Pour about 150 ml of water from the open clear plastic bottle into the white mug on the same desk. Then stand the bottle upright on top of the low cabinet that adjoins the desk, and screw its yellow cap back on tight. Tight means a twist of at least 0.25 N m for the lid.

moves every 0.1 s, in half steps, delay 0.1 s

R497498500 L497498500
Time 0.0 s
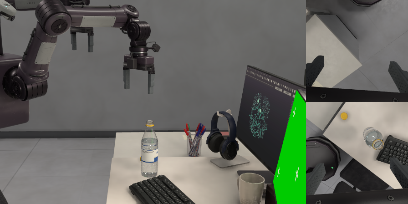C514 R488569580500600500575500434110e421502543 L419542669500600500425500566110e331493650

R497492500 L497492500
R497478500e502482503 L496480501e506484501
R496464501e503466500 L496466501e504466502
R496460501e504460499 L494460499e504458502
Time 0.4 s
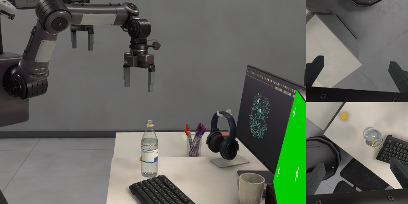C514 R488565580500600500575500434110e421498543 L419538669500600500425500566110e331489650

R496466498e506466501 L494466499e506466501
R497482500e506482501 L497482500e506482501
hold
R497498500
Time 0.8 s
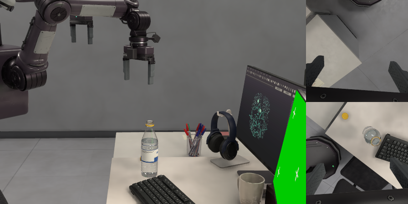C514 R488561580500600500575500434110e421493543 L419534669500600500425500566110e331484650

R497496500
hold
hold
R497500500
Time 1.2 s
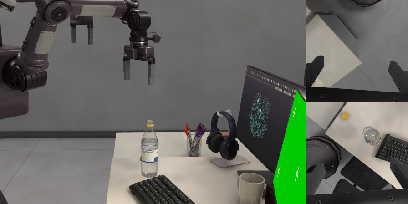C514 R488560580500600500575500434110e421493543 L419534669500600500425500566110e331484650

R500506500499498498500
R504518499496496498500
R510528500496496498500
R517540503495494496500
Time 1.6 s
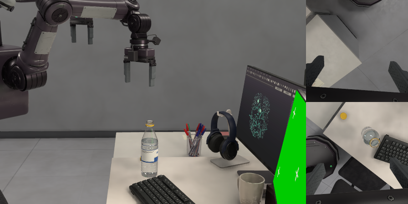C514 R489564580501600498576498436110e423495543 L419534669500600500425500566110e331484650

R521552502495492493500e533526491 L497498500
R525562507494490492500e540534487
R527570513495488489500e542538487
R527578520498486487500e542542487
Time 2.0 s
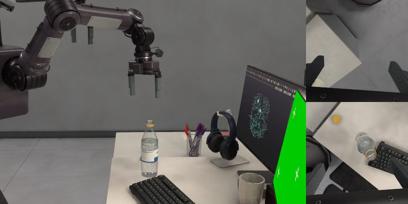C514 R495578582507600494581491442110e431501540 L419534669500600500425500566110e331484650

R525584529500488486500e544550486
R524588537504488482500e546556485
R521592546508490480500e544564483
R516590557514492478500e542570483
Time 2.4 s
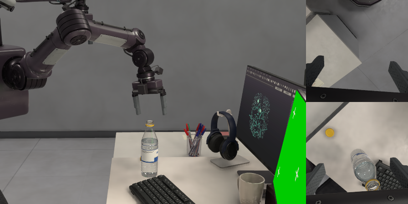C514 R501599590519598497584482449110e440513536 L419534669500600500425500566110e331484650

R512588568518494477500e539578482
R506580574523498474500e535584480
R501570578527502473500e527588479
R498556580532508472500e521594478
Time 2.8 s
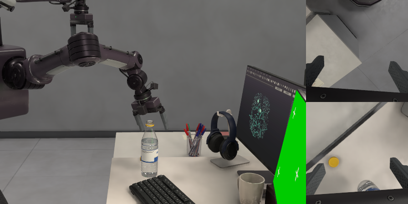C514 R504615604535593511582476448110e446526533 L419534669500600500425500566110e331484650

R493542576536512472500e513598476
R492526567539518472500e503598476
R489514557539526475500e495600479 Le507510500
R489502543538532478500e489600481
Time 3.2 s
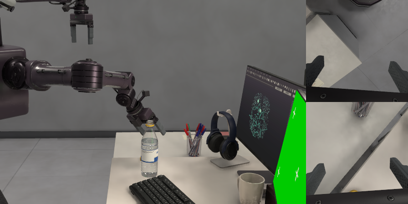C514 R502624621557576530567478429110e449552527 L419534669500600500425500566110e331485650

R488494521538540480500e479594481
R486490500537546483500e470592482
R484488482534548486500e463586482
R483488466529552489500e460580485
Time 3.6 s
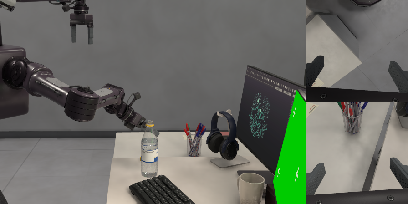C514 R500623622576560526537494407110e442573523 L419534669500600500425500566110e331484650

R480488451527554493500e456570490
R474492440524556495500e456560490
R470496433519556499500
R464500430516552501500
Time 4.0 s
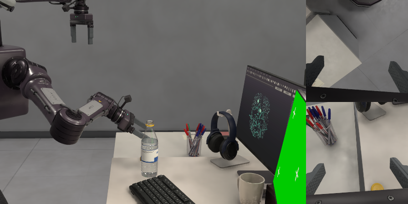C514 R495622609583555502495512401110e431589521 L419534669500600500425500566110e331484650

R462502429513550501500
R460504433510546503500
R458504441506542505500
R460504447506536505500
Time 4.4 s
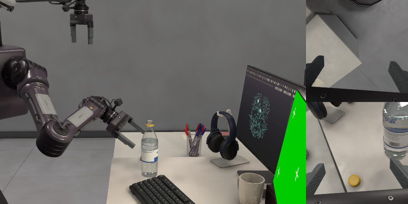C514 R486623594578559477460519410110e421597520 L419534669500600500425500566110e331484650

R463504455503530505500
R469504463501526504500
R474502474502518503500
R482500486501512502500
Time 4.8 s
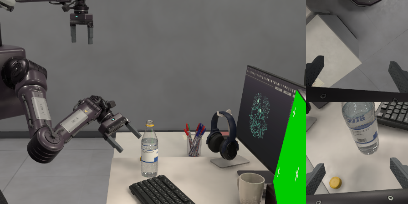C514 R479624586570562465443519420110e415601520 L419534669500600500425500566110e331484650

R490500493
hold
R499498498500500500500
hold
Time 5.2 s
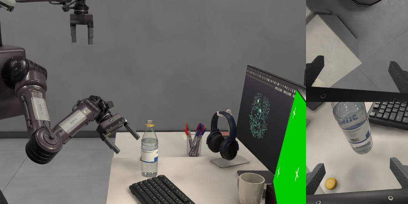C514 R479624585569562463440519422110e415601520 L419534669500600500425500566110e331484650

hold
R498498501
R500498500
R513496488494500499500
R529494475486500498500
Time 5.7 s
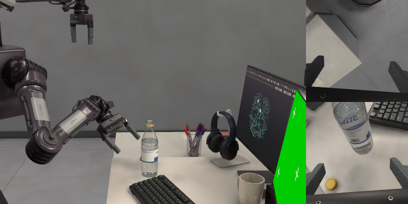C514 R480624584569562462440518422110e415601520 L419534669500600500425500566110e331484650

R549490458475502496500
R563486447468502493480
R564484449469502488500
R556488455470502482500
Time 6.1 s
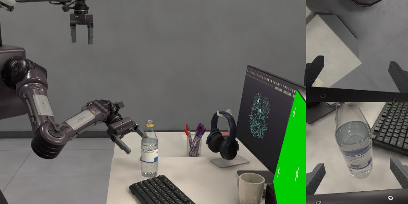C514 R492622575571551450440506420110e420596518 L419534669500600500425500566110e331484650

R546490462472502478500
R537492469477502475500
R529494475480500475500
R522496479483500480500
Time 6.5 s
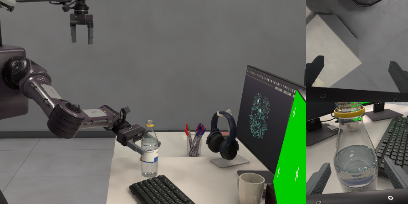C514 R503621566577524441440500420090e437575519 L419534669500600500425500566110e331484650

R512496489492500489500
R502496496
hold
R496498498500500500460
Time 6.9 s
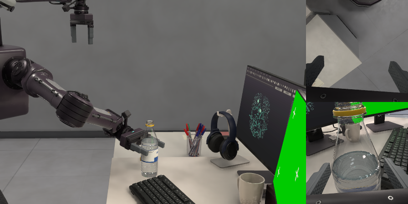C514 R505621565578518440439500420090e440571520 L419534669500600500425500566110e331484650

R497498500500500500460
R497496500500500500460
R497496500500500500460
R497498500500500500460
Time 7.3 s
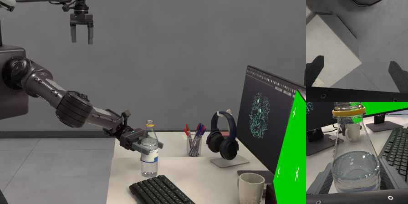C514 R505621565578518440439500420062e440571520 L419534669500600500425500566110e331484650

R497498500500500500460
R497496500500500500490
R497484500500500500490
R498468501500500500490
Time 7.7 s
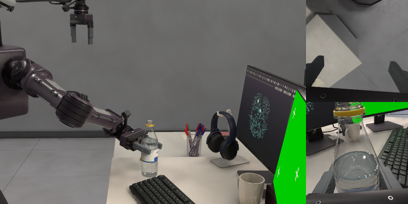C514 R505621565578518440440500420060e440571520 L419534669500600500425500566110e331484650

R498452501
R496442501
R496450498
R497466500
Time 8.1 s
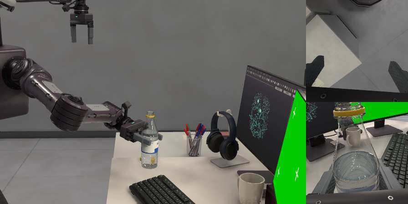C514 R505610565578518441440500420060e435574517 L419533669500600500425500566110e331484650

R497482500
hold
hold
hold
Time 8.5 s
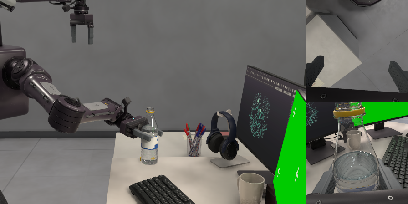C514 R505608565578518440439500420060e435574517 L419534669500600500425500566110e331484650

hold
hold
hold
hold
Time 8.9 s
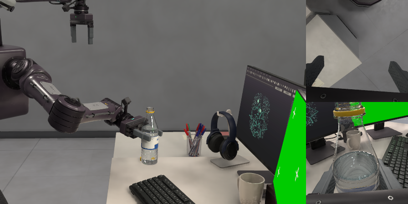C514 R505608565578518440439500420060e435574517 L419534669500600500425500566110e331484650

R496494501
hold
R494494499
hold
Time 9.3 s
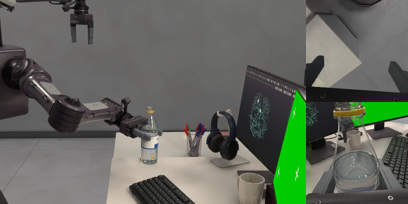C514 R504608565578518440440500420060e434575516 L419534669500600500425500566110e331484650

hold
R513494498504500499500
R533492494510502497500
R557490487516502498500
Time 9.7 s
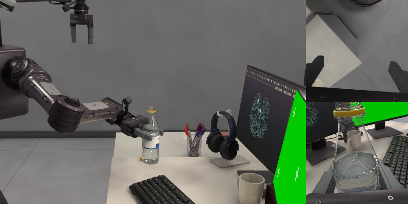C514 R508607565578519441439503421060e435575517 L419534669500600500425500566110e331484650

R578488481522502499500
R591484479525502497500
R595482481528498495500
R594488480530490493500
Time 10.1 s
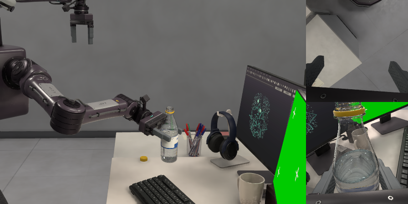C514 R528605560578529444438519424060e436576518 L419534669500600500425500566110e331484651

R590496478529484492500
R581498476527480490500
R574500477527478490500e491480487
R567502477525476490500e485506489
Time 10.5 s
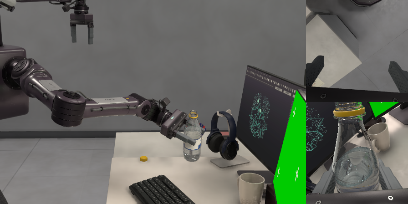C514 R548606555586534462450539422060e435569516 L419534669500600500425500566110e331484651

R563502477523474488500e483520493
R556504479522472487500e485524496
R553504482521472485500e496514501
R550506481520472486500
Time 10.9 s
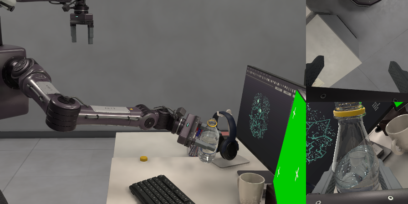C514 R562608551594530485470556423060e432573514 L419534669500600500425500566110e331484651

R548502481522472487500
R548502481522472487500
R546504482521474488500
R538502485517478490500e536486526
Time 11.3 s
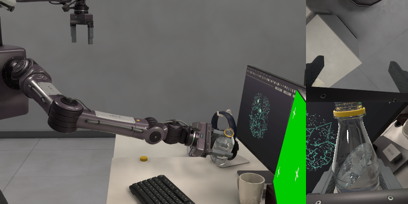C514 R573610546597521509491570429060e436574517 L419534669500600500425500566110e331484651

R530500486513482491500
R525496487511484492500
R524496485511486492500
R523496488511486492500
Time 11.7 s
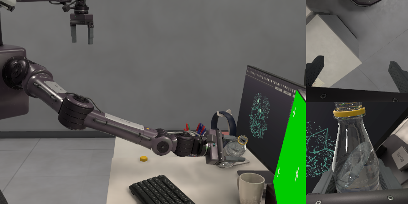C514 R581612543596514523504576435060e442575523 L419534669500600500425500566110e331484651

R518500494509488496500
R506496501506494498500
hold
hold
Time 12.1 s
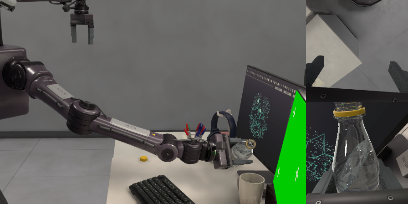C514 R584613542595511529509579439060e444580529 L419534669500600500425500566110e330484651

hold
hold
hold
R492492499
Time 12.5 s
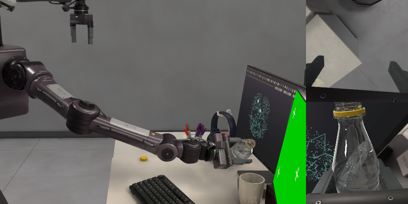C514 R584612542595511529509579439060e444580529 L419534669500600500425500566110e331484651

hold
hold
hold
hold
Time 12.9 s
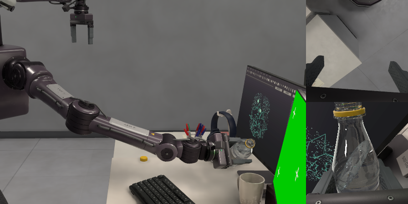C514 R584612542595511528509579439060e444579528 L419534669500600500425500566110e331484651

R494504502507498500500
R493512505516498501500
R493510505522500504500
R494500502525500504500
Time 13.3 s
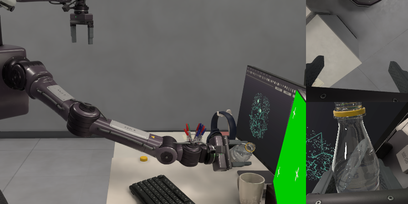C514 R584615543595509530509585447060e444583531 L419534669500600500425500566110e331484651

R493498500525500504500
R493496497527500503500
R493498500527500503500
R493500500525500504500
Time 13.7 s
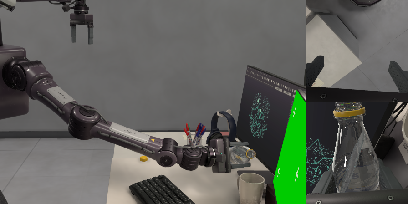C514 R584615543595506532506593463060e445585532 L419534669500600500425500566110e331484651

R494498502522500504500
R494498502518500502500
R494496502513500501500
R494496502511500502500
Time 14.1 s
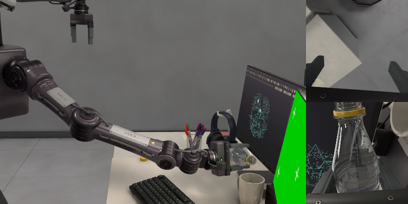C514 R584617543594503533504597478060e445587535 L419534669500600500425500566110e331484651

R493494500511500502500
R493494500510500500500
R494492502508500501500
R494492502510500503500
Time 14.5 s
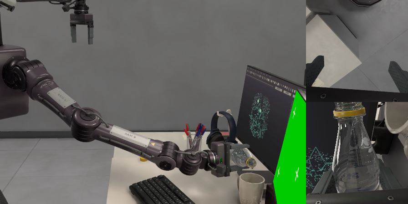C514 R584617543594502533503599484060e445588536 L419534669500600500425500566110e331484651

R493490500510500500500
R491490501510500500500
R493486500510502500500
R493484500508500501500
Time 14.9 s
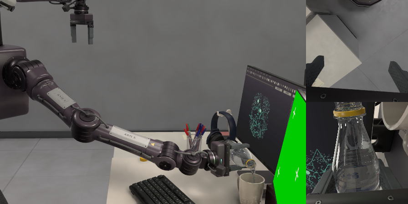C514 R584616543595501533502600492060e445588536 L419534669500600500425500566110e331484651

R493490500506500501500
hold
hold
hold
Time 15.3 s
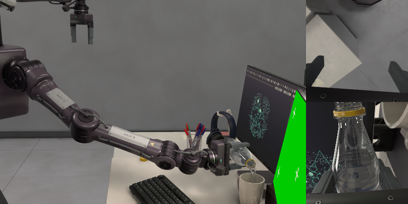C514 R584615543595501533501600494060e445588536 L419534669500600500425500566110e331484651

hold
hold
hold
hold
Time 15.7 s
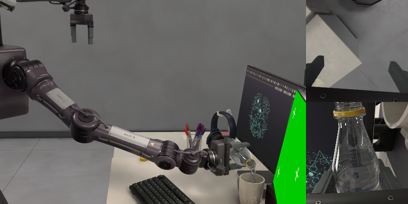C514 R584615543595501533501600494060e445588536 L419534669500600500425500566110e331484651

hold
hold
hold
hold
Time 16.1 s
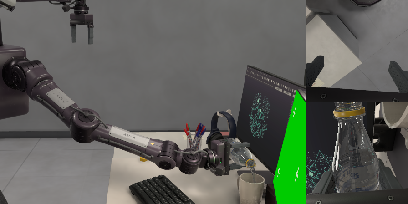C514 R584615543595501533501600494060e445588536 L419534669500600500425500566110e331484651

hold
hold
hold
hold
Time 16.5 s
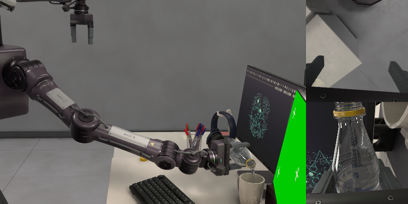C514 R584615543595501533501600494060e445588536 L419534669500600500425500566110e331484651

hold
hold
hold
hold
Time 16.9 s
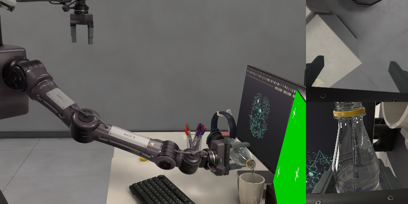C514 R584615543595501533501600494060e445588536 L419534669500600500425500566110e331484651

hold
hold
hold
hold
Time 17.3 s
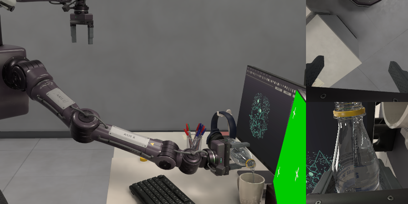C514 R584615543595501533501600494060e445588536 L419534669500600500425500566110e331484651

hold
hold
hold
hold
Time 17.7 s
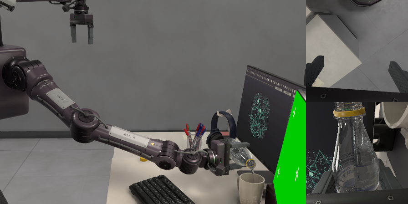C514 R584615543595501533501600494060e445588536 L419534669500600500425500566110e331484651

hold
hold
hold
R494494502
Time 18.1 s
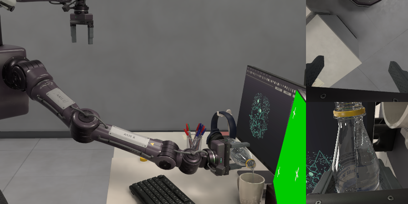C514 R584615543595501533501600494060e445588536 L419534669500600500425500566110e331484651

hold
hold
hold
hold
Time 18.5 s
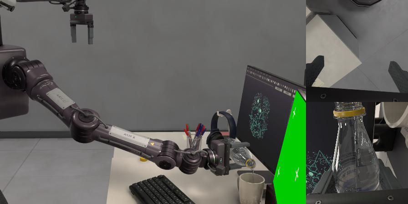C514 R584615543595501533501600494060e445588536 L419534669500600500425500566110e331484651

hold
hold
R493492500503500500500
hold
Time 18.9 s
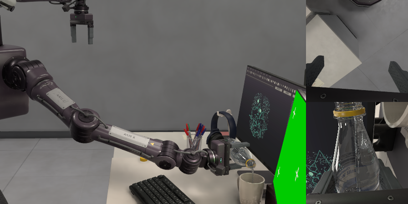C514 R583615543595501533501600495060e444589535 L419534669500600500425500566110e331484651

R496490501503500500500
R496492501504500499500
hold
hold
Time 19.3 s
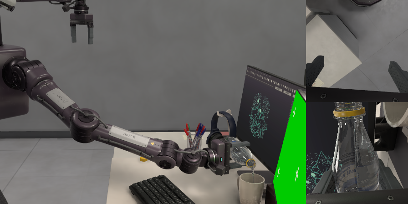C514 R584614543594500533501600497060e445589536 L419534669500600500425500566110e331484651

hold
hold
R494500502493500500500
R495508503484500499500
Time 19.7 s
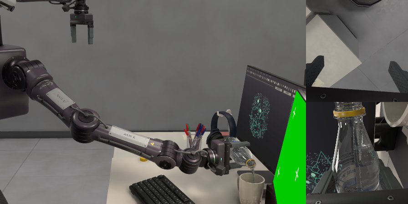C514 R584615543594501533501600495060e445588536 L419534669500600500425500566110e331484651

R494506502475500496500
R494500499468500493500
R494490499465500493500
R494486499465500496500
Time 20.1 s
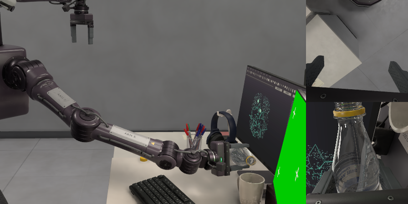C514 R584617543595504532505597475060e445588535 L419534669500600500425500566110e331484651

R493486500465500496500
R493488500467500494500
R493490500468500493500
R493488497472500495500
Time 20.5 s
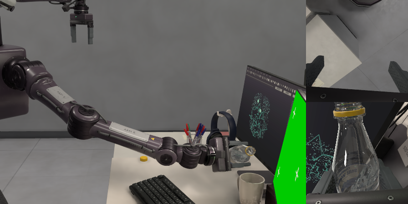C514 R584615543595509530509584447060e444583531 L419534669500600500425500566110e331484651

R493490497479500498500
R494490499486500498500
hold
R494492499499500498500
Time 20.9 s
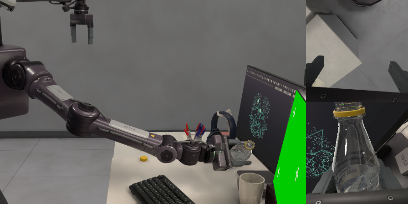C514 R584614543595511529510577437060e444581529 L419534669500600500425500566110e331484651

hold
hold
hold
hold
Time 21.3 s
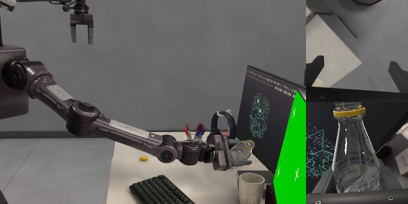C514 R584614543595511529511577437060e444581529 L419534669500600500425500566110e331484651

hold
hold
hold
hold
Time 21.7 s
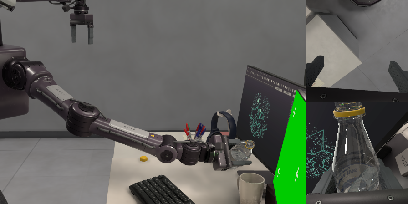C514 R584614543595511529511577437060e444581529 L419534669500600500425500566110e331484651

hold
hold
hold
hold
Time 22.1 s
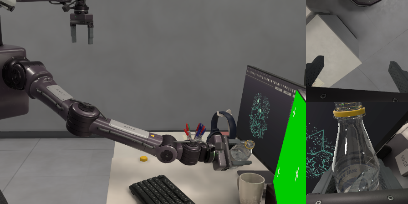C514 R584614543595511529511577437060e444581529 L419534669500600500425500566110e331484651

R479490505492500499500e494482482 L499510498495492496500
R467484512483498497500 L502518499489484495500
R459480515482496496500 L500518500488484494500
R457482516482496496500e481468467 L500518500491486494500
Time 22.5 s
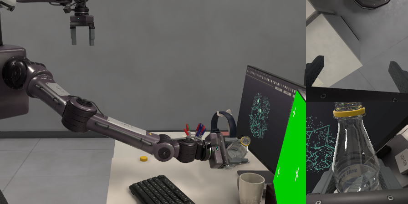C514 R579612545595512529513570430060e441574523 L420537669503600494419506559110e330484656

R457484516482498496500e478478469 L499516498491486494500
R454484515480498497500e470488468 L500516497489484495500
R446478517477496495500e456500463 L503520498488482494500
R438470520473494493500e443512462 L503524498485480493500
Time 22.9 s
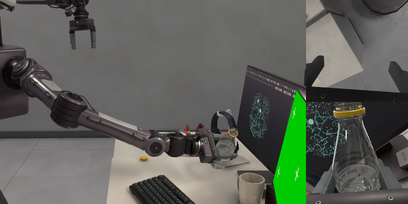C514 R569609549595514529517557419060e433571514 L421541669508599487413513548110e328485663

R432468529470494492500e437524467 L501526494484478492500
R427468542467492492500e438534475 L502526496483476490500
R423474557469490490500e441542483 L503530498483474490500
R421478571471490491500e448548493 L506532498483474490500
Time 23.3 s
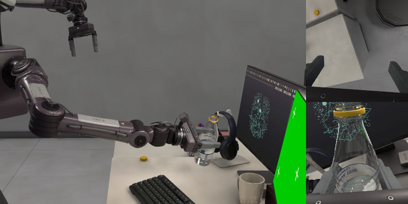C514 R553604558594516531524534409060e419578508 L423548668518596477407524528110e324488675

R429486583477488492500e459554505 L508530497481476491500
R439494590484486494500e474554516 L509528499481476491500
R444504597487486495500e490536514 L509530499484476492500
R445510598488488494500e504514509 L508530497484474492500
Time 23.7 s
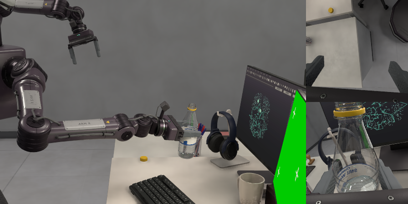C514 R539603577591517537534518408060e411588509 L425555667529590469406533507110e321493688

R447508597491488494500e515502507 L503530498483474490500
R447502597489486495500e522496507 L502528499481476491500
R445502596489486495500e527496507 L504528499481476491500
R444506594490486497500e530496511 L507530500483474490500
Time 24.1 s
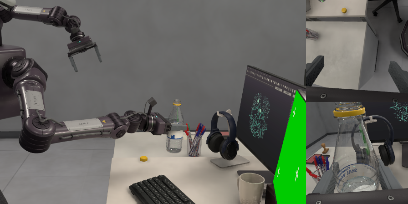C514 R527605599588516544543509410060e415588510 L427562667542584464409538483110e317501698

R443508595492486496500e535496514 L507530500484476492500
R441508593492486496500e541498520 L506528501484476492500
R441512593493486497500e545502525 L504528499483474490500
R443514595496486498500e548506532 L504528499481474491500
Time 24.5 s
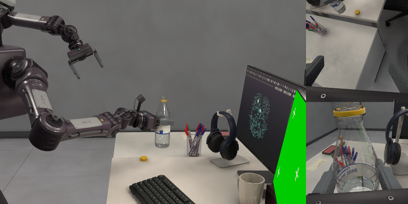C514 R517608617584517551551502414060e421587513 L429568667552577463416540464110e315506704

R441518593499486498500e542516539 L503528500481476491500
R439522590499486498500e531532544 L504528502484476492500
R436524590499486498500 L506528501484476492500
R436524593500486500500 L506528501483476490500
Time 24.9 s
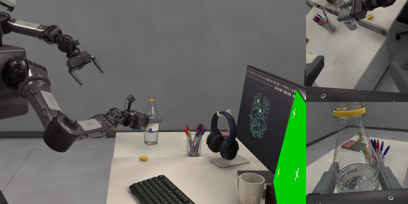C514 R504613638579517559560500420060e429591521 L431574668564568465427539443110e312513709

R439520593500484500500 L507528503483474490500
R441516589500484500500 L508528504483474493500
R443522582500486500500 L507528503483476493500e505526514
R446528576500488500500 L506528501483476490500e504526512
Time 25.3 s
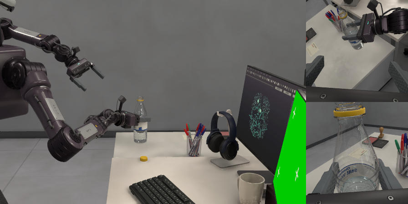C514 R490619660571517568569500428060e428608537 L433582668576558471445534424110e312522714

R458538555500490500500 L503528500483474490500
R472544533 L502526503484476492500
R487544512500496500500 L504522502485480493500
R497534502 L503518500488484494500
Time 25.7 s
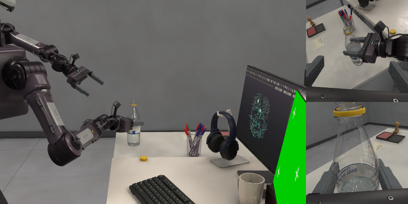C514 R483628669568517571573500431060e425614543 L435588669584550478462526411110e313528717

R499518498 L500510500495490496500
hold
L497498500
hold
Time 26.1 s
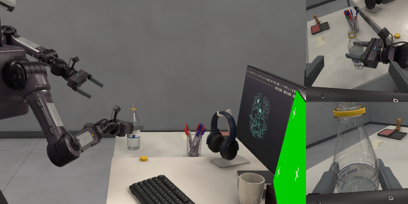C514 R483631669568517572573500431060e424614543 L435589669586548481466525409110e313530717

hold
hold
R502498499
R503500498 L496496498
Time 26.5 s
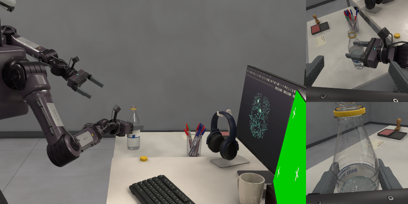C514 R484631669568517572573500431060e424614544 L435590669586548481466525409110e313530717

hold
hold
R497496500
R497500500
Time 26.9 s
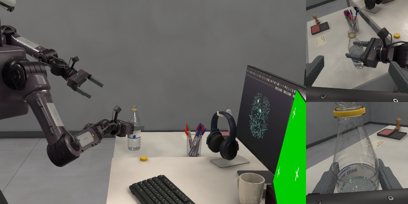C514 R484631669568517572573500431060e424614543 L435589669586548481466525409110e313530717

R497504500
R497508500
R497510500
R497510500
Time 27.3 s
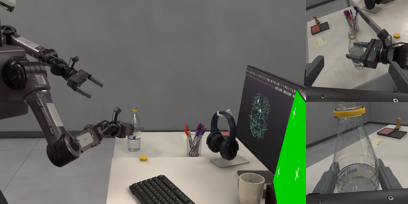C514 R484633669568517572573500431060e424615544 L435589669586548481466525409110e313530717

R497498500
hold
hold
hold
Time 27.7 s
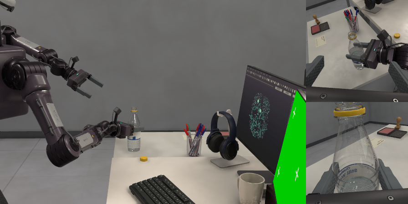C514 R484633669568517572573500431060e424615544 L435589669586548481466525409110e313530717

hold
hold
R499498498500500500540
hold
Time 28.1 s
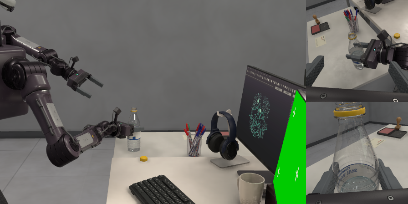C514 R484633669568517572573500431060e424615544 L435589669586548481466525409110e313530717

hold
hold
hold
R497498500
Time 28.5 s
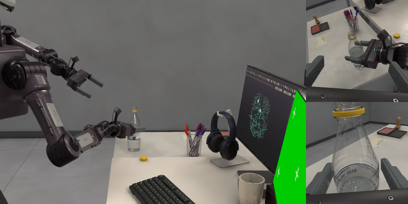C514 R484633669568517572573500431086e424615544 L435589669586548481466525409110e313530717

hold
hold
R496498498
R486494490495500503500
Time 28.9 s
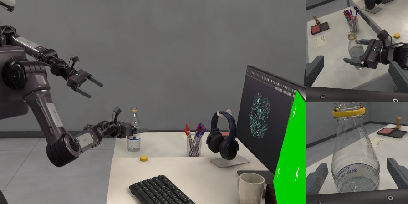C514 R484633669568517572573500431100e424615544 L435589669586548481466525409110e313530717

R474488477491502509500
R457482460484500516500
R445476444478500521500 L497498500500500500490
R456476445476498522500 L500502497
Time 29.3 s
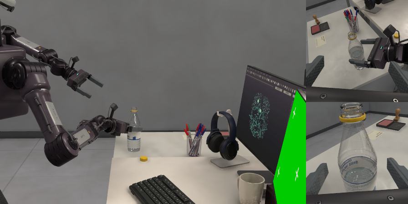C514 R477630662565530569573500431100e424611538 L435589669586548481466525409110e313530717

R480482458478496521500e535442460 L504506499499498498500
R493488463478496518500e545434470 L507510500497496500500
R496488463478496518500e542438480 L507510500497496500500
R493486463478496518500e536450492 L506508498499496498500
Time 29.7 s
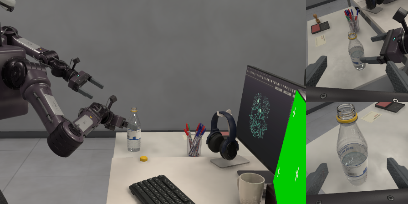C514 R472627652558550564575500433100e430598528 L437591669586548482468523408100e315531717

R496486463477494519500e537466508 L506512498498496497500
R506488464474494519500e545474525 L509516496496494498500
R513490463474494519500e550476536 L515520497496492498500
R515488462473494521500e546480541 L518520497495494496500
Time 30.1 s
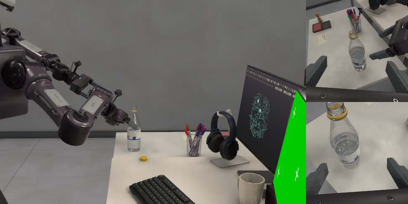C514 R473624644546570555578498438100e441587530 L440595668588546485473522406100e320534718

R515488462473494521500 L515520497495494496500
R512486465475494520460 L512518496495492496500
R510490469477492516460 L510518497496492498500
R507494473481488511460e523474515 L510516497496494498500
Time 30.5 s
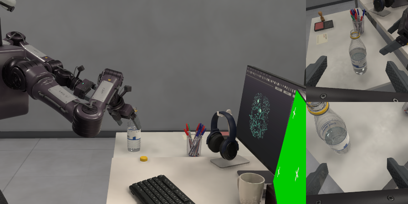C514 R477622636532584543582498442098e448583537 L444600668589544488478519404100e324538718

R507496475484486509460e518464504 L511514495496496498500
R510496476486488508466e517462503 L509514496496496498500
R508496477486488508500e517458503 L509516496496494498500
R507496475485486506500e515454504 L509516496496494498500
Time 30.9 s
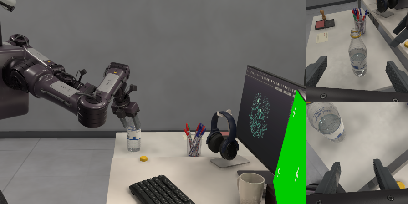C514 R479622631523591535587497451049e452574537 L446603667590542490482516403100e328542717

R508494477486488508500e513454505 L510514497496494498500
R508496477486488508500e515456507 L509514496496494498500
R509498474485486506500e512458506 L511516495496494498500
R511500467486478505500e507466503 L514520495496494498500
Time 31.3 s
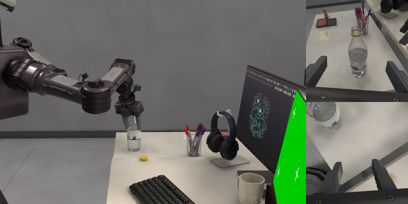C514 R481621626515595526592497461049e455563537 L449607666591541493487513402100e332546716

R511504467485470503500e505470504 L515524494495492496500
R513508466485468503500e509474509 L517528493495492496500
R513508466485468503500e507468510 L518526494495492496500e517518493
R513510466484468502500 L515530494493490497500e526532489
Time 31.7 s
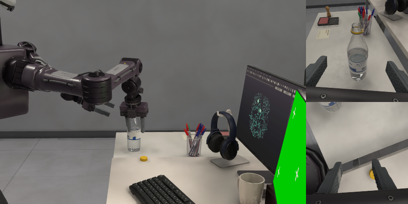C514 R484623619508598519598496481049e455558537 L453613665592539496492510401100e336550715

R515510462482462503500e509468516 L520532493492488496500e514522492
R516514454481454504500e507458517 L525538490492488496500e537544479
R525512445480448502500e507456520 L529542489492486496500
R521510453483458500500e506468518 L525534490492488496500
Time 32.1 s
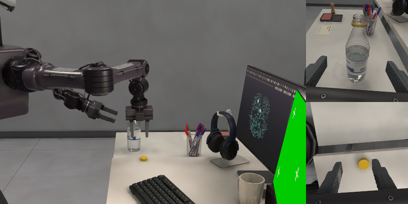C514 R489626609500600506599499517049e456549540 L460622663593536503502503400100e345560710

R512508465487470499500e503478515 L517526493495492496500
R503502480493484500500 L508512497498496497500
R500498493
L497498500
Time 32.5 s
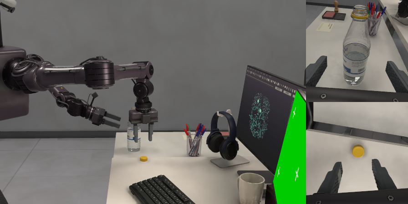C514 R492627604500600500595500531049e456546541 L463626662594534506506500400100e348565708

hold
hold
hold
hold
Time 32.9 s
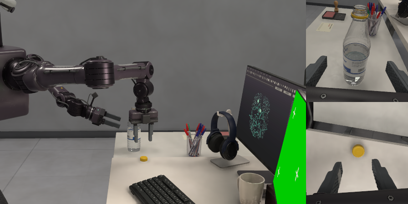C514 R492627604500600500595500531049e456546541 L463626662594534506506500400100e348565708

R496498501
hold
hold
R497508500 L508506501500500500485
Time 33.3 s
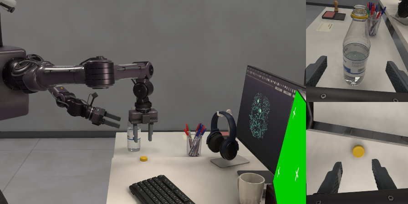C514 R491627604500600500595500531049e457546541 L463626662594534506506500400100e348565708

R496522498 L522514504
R499536496 L537520503
R501544494 L545524505
R500544497 L548526502
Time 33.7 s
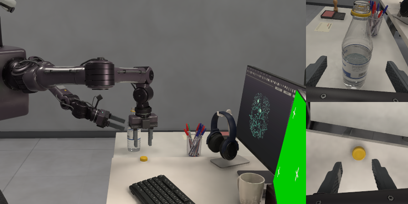C514 R492635604500600500595500531049e457548542 L471630663594534506506500400086e352569703

R499542498 L551526503
R499538498 L550526504
R500536497 L547524503
R500528497 L537518503
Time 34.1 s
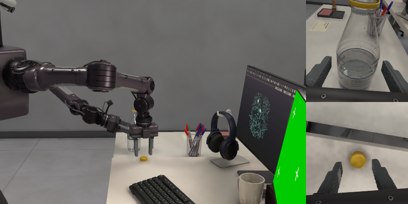C514 R492643604500600500595500531049e458549543 L481636664594534506506500400085e358573697

R499520498500500500460 L522512504499500498460
R496508501500500500460 L508504501499500498460
R496500501502500499460 L500498500500500500460
hold
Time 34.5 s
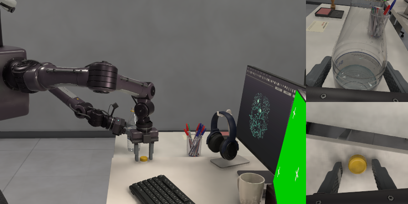C514 R492648603500600500595500531039e458550544 L486639664594534506506500400085e361576692

R497498500500500500461
L497498500500500500460
L496498501500500500490
L496498501500500500490
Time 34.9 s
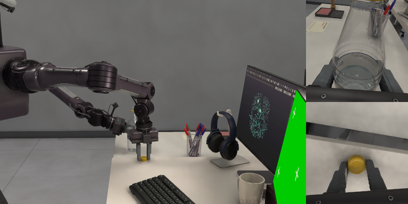C514 R492648603500600500595500531030e458550544 L486638664594534506506500400061e361576692

R497494500 L497498500500500500490
R498480501 L497498500500500500490
R497464502500494500500
R494448509500472500500e500482503
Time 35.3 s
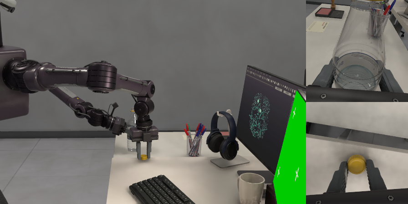C514 R492644604500600500595500533030e458550543 L486638664594534506506500400061e361576692

R492436516500448500500e501476509
R488428528499426498500
R485430540499412498500
R486436549498406501500
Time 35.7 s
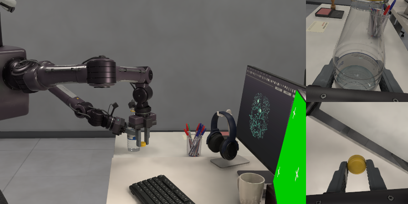C514 R490629610501600500565499576030e458545545 L486638664594534506506500400061e361576692

R485440555498406501500
R485440558500406500500e509460550
R484440560500404500500e504454554
R483440562500404500500e499444560
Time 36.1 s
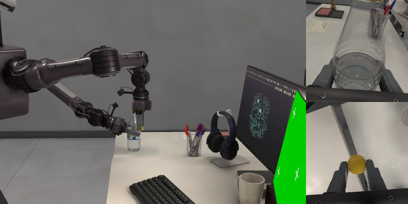C514 R487616623500600500497500600030e460536556 L486638664594534506506500400061e361576692

R483440562500406500500e493442559
R484440560501406502500e487438561
R486446556501406502500e483442562
R487454561502406499500e480454566
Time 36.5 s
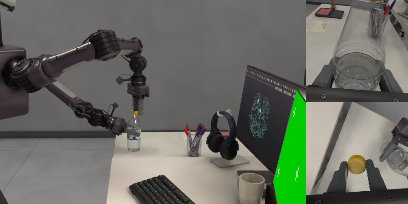C514 R484603636499600500431500572030e457522568 L486638664594534506506500400061e361576692

R487468571502406499500e483468573
R481486577500406500500e485478582
R478502580500408500500e483486583
R481508570502418499500e486500574
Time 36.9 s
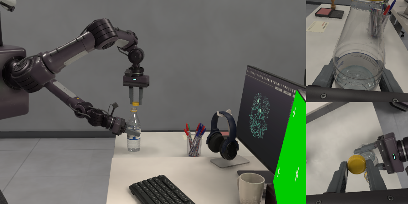C514 R481600653500600499400500509030e453516585 L486638664594534506506500400061e361576692

R486506559502432499500e489506560
R489504540502452499500
R491502526500468500500
R494500512500484500500
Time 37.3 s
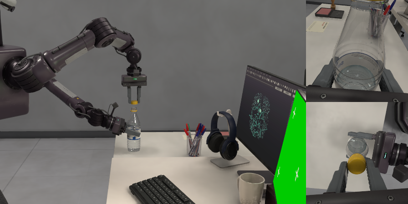C514 R479601662500600500404500472030e451517593 L486638664594534506506500400061e361576692

hold
hold
hold
hold
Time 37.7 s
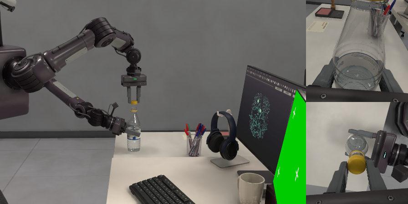C514 R479601663500600500405500468030e450517594 L486638664594534506506500400061e361576692

hold
R496502501
R496510505
R496516505
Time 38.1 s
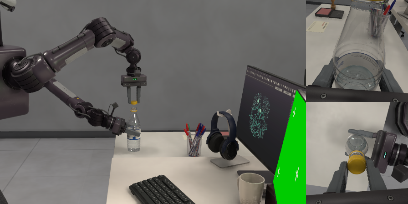C514 R479602663500600500405500468030e450517594 L486638664594534506506500400061e361576692

R497518502
R496516501
R496508498
R496504498500490500500
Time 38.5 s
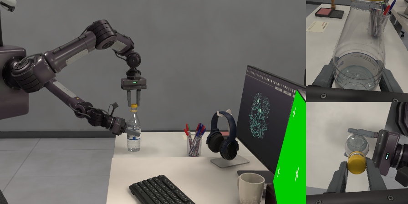C514 R479606664500600500405500468030e451519595 L486638664594534506506500400061e361576692

R497504500500476500500
R497504500500466500500
R496504498500462500500
R494504499500460500500
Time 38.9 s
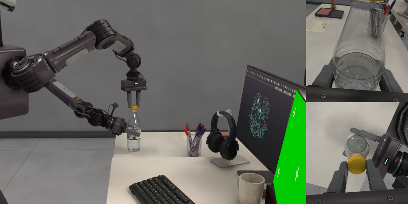C514 R479607664500600500415500447030e451518595 L486638664594534506506500400061e361576692

R496502501502460499500
R497502500502462499500
R498504497500462500500
R496504498500470500500
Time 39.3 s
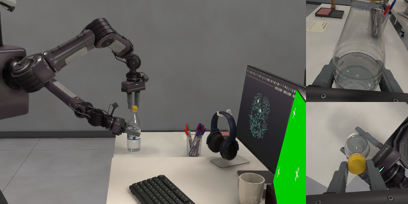C514 R478608664500600500435500424030e450517596 L486638664594534506506500400061e361576692

R497502500500486500500
hold
hold
hold
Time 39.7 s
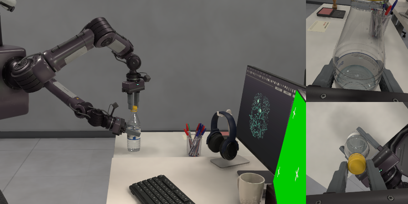C514 R478608664500600500439500421030e450517596 L486638664594534507508500400061e361576691

R497502500500518500500
R497502500500554500500
R500502500500582500500
R500504500500592500500
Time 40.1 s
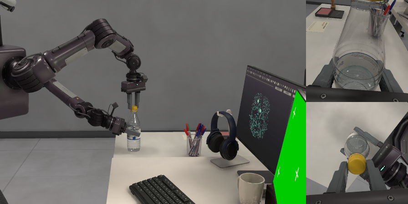C514 R478609664500600500415500447030e451519595 L486638664594534505506500400061e361576692

R499502498500592500500
R499502498500592500500
R499502498500594500500 L498498501
R499502498500594500500
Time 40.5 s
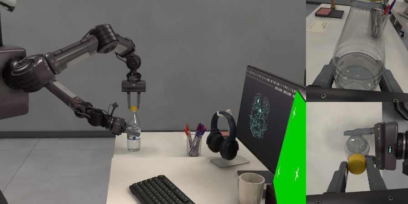C514 R479609664500600500401500513030e454523595 L486638664594534505506500400061e361576692

R499502498500592500500
R499502498500592500500
R499502498500592500500
R498502497501592502500
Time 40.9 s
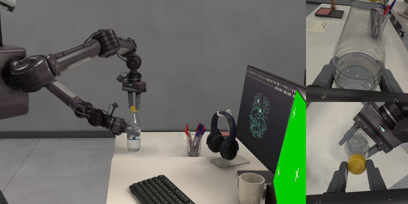C514 R479609664500600500432500573030e456527594 L486638664594534505506500400061e361576692

R498502497501592502500
R498502497500594500500
R496502498500594500500
R496502498501592502500
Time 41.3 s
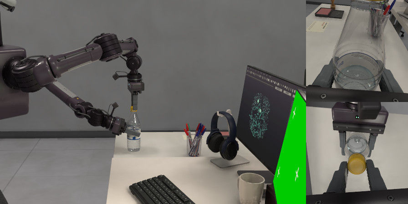C514 R479609664500600500495500600030e457531594 L486638664594534505506500400061e361576692

R498504497501592502500
R496502498500592500500
R496502498500592500500
R496502498500592500500
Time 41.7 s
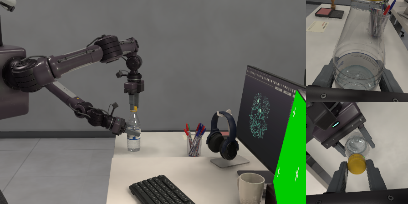C514 R479609663500600500552500585030e457532594 L486638664594534505506500400061e361576692

R496502498502594499500
R496502498502592499500
R496504498501592502500
R496502498500592500500
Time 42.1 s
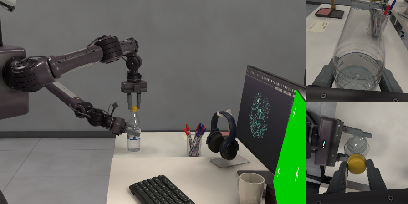C514 R479609663500600500597500524030e458532593 L486638664594534506506500400061e361576692

R494502499500592500500
R494502499500594500500
R496504498500592500500
R496502501500592500500
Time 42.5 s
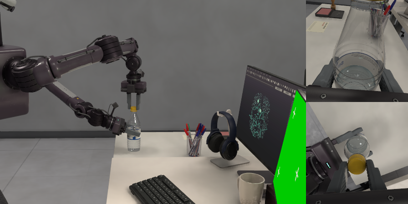C514 R479609663500600500593500464030e458532593 L486638664594534506506500400061e361576692

R496502501500594500500
R497502500500594500500
R497498500500500500500 L497498500500500500500
hold
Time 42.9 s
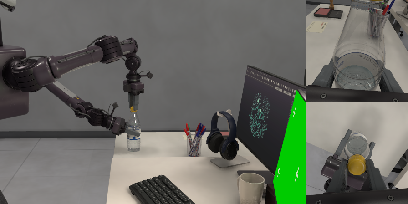C514 R478609663500600500558500419031e458532593 L486638664594534504504500400061e361576692

hold
hold
hold
hold
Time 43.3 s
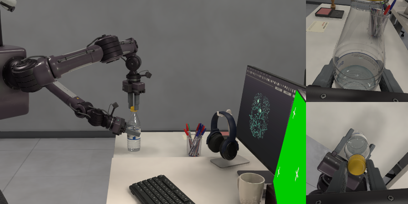C514 R479609663500600500569500428030e458532593 L486638664594534505506500400061e361576692

R496498498500504500500
R496498498500508500500
R497498500500506500500
hold
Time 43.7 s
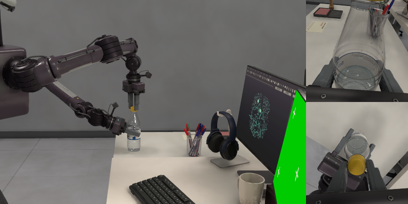C514 R479609663500600500567500426030e458532593 L486638664594534504504500400061e361575692

R497498500500504500500
hold
R497498500502504499500
hold
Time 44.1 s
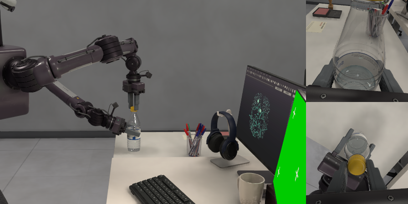C514 R479609663500600500567500426030e458532593 L486638664594534503503500400061e361575692

R497498500500504500500
hold
hold
R497498500500502500529 L498498501500496500539
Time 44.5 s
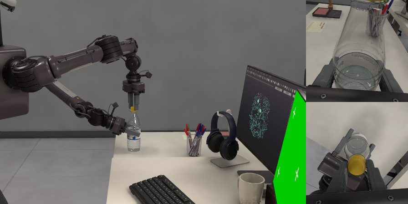C514 R479609663500600500567500425030e458532593 L486638664594534503503500400061e361575692

hold
hold
hold
L497498500
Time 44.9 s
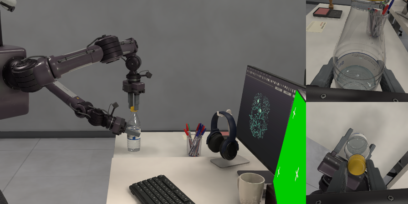C514 R479609663500600500566500425041e458532593 L486638664594535504504500400079e361576692

hold
hold
hold
R496496498e496494505 L494496499
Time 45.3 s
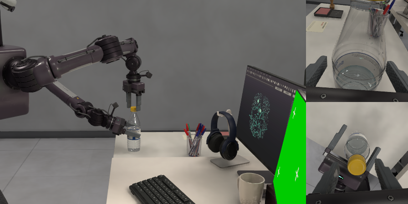C514 R479609663500600500566500425059e458532593 L486638664594535505505500400100e361576692

R496484498e492484506 L482492498
R494466499e489474505 L466488500
R487446492e484460499 L443486499
R479432481e481446487 L427484498
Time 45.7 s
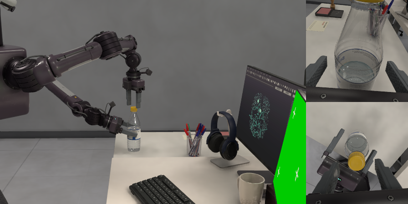C514 R478603663500600500566500425059e456525592 L479637664594535505505500400100e357573697

R468438469e481448470 L422480497
R462454461e484456460 L425478495
R467474464e485466469 L442484497
R477486477e488476484 L463490500
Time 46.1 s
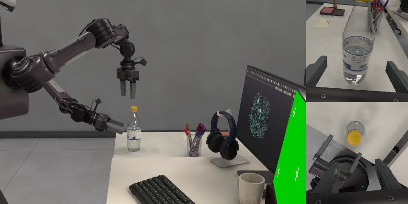C514 R471592655501600501566500425059e452515583 L464633663594535505505500400100e349568706

R489494491e493488497 L480496500
R496498498
hold
hold
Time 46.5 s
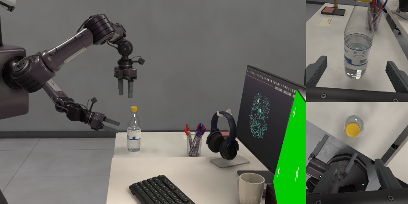C514 R470592654500600500566500425059e451513582 L461632663594535505505500400100e348567707

L497498500
hold
R494498499
hold
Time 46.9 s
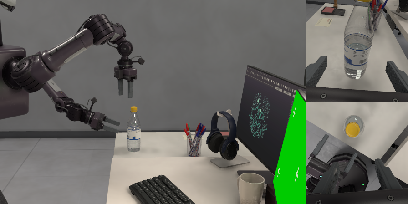C514 R470592654500600500566500425059e451513582 L461632663594535505505500400100e348567707

hold
hold
hold
hold
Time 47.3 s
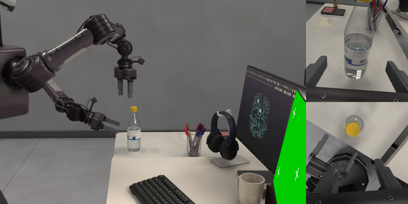C514 R470592654500600500566500425059e451513582 L461632663594535505505500400100e348567707

hold
hold
hold
hold
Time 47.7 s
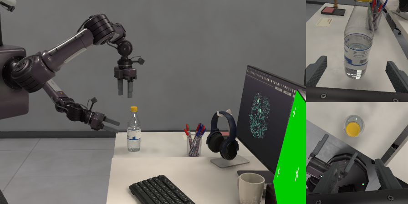C514 R470592654500600500566500425059e451513582 L461632663594535505505500400100e348567707

hold
hold
hold
hold
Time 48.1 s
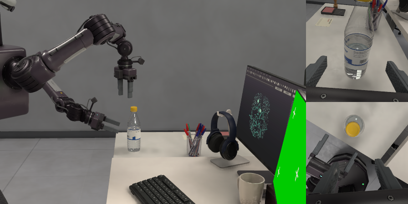C514 R470592654500600500566500425059e451513582 L461632663594535505505500400100e348567707

hold
hold
hold
hold
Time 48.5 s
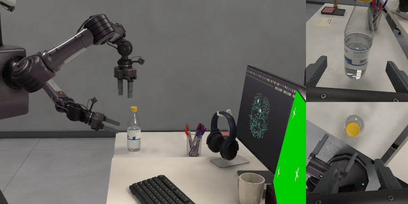C514 R470592654500600500566500425059e451513582 L461632663594535505505500400100e348567707

done
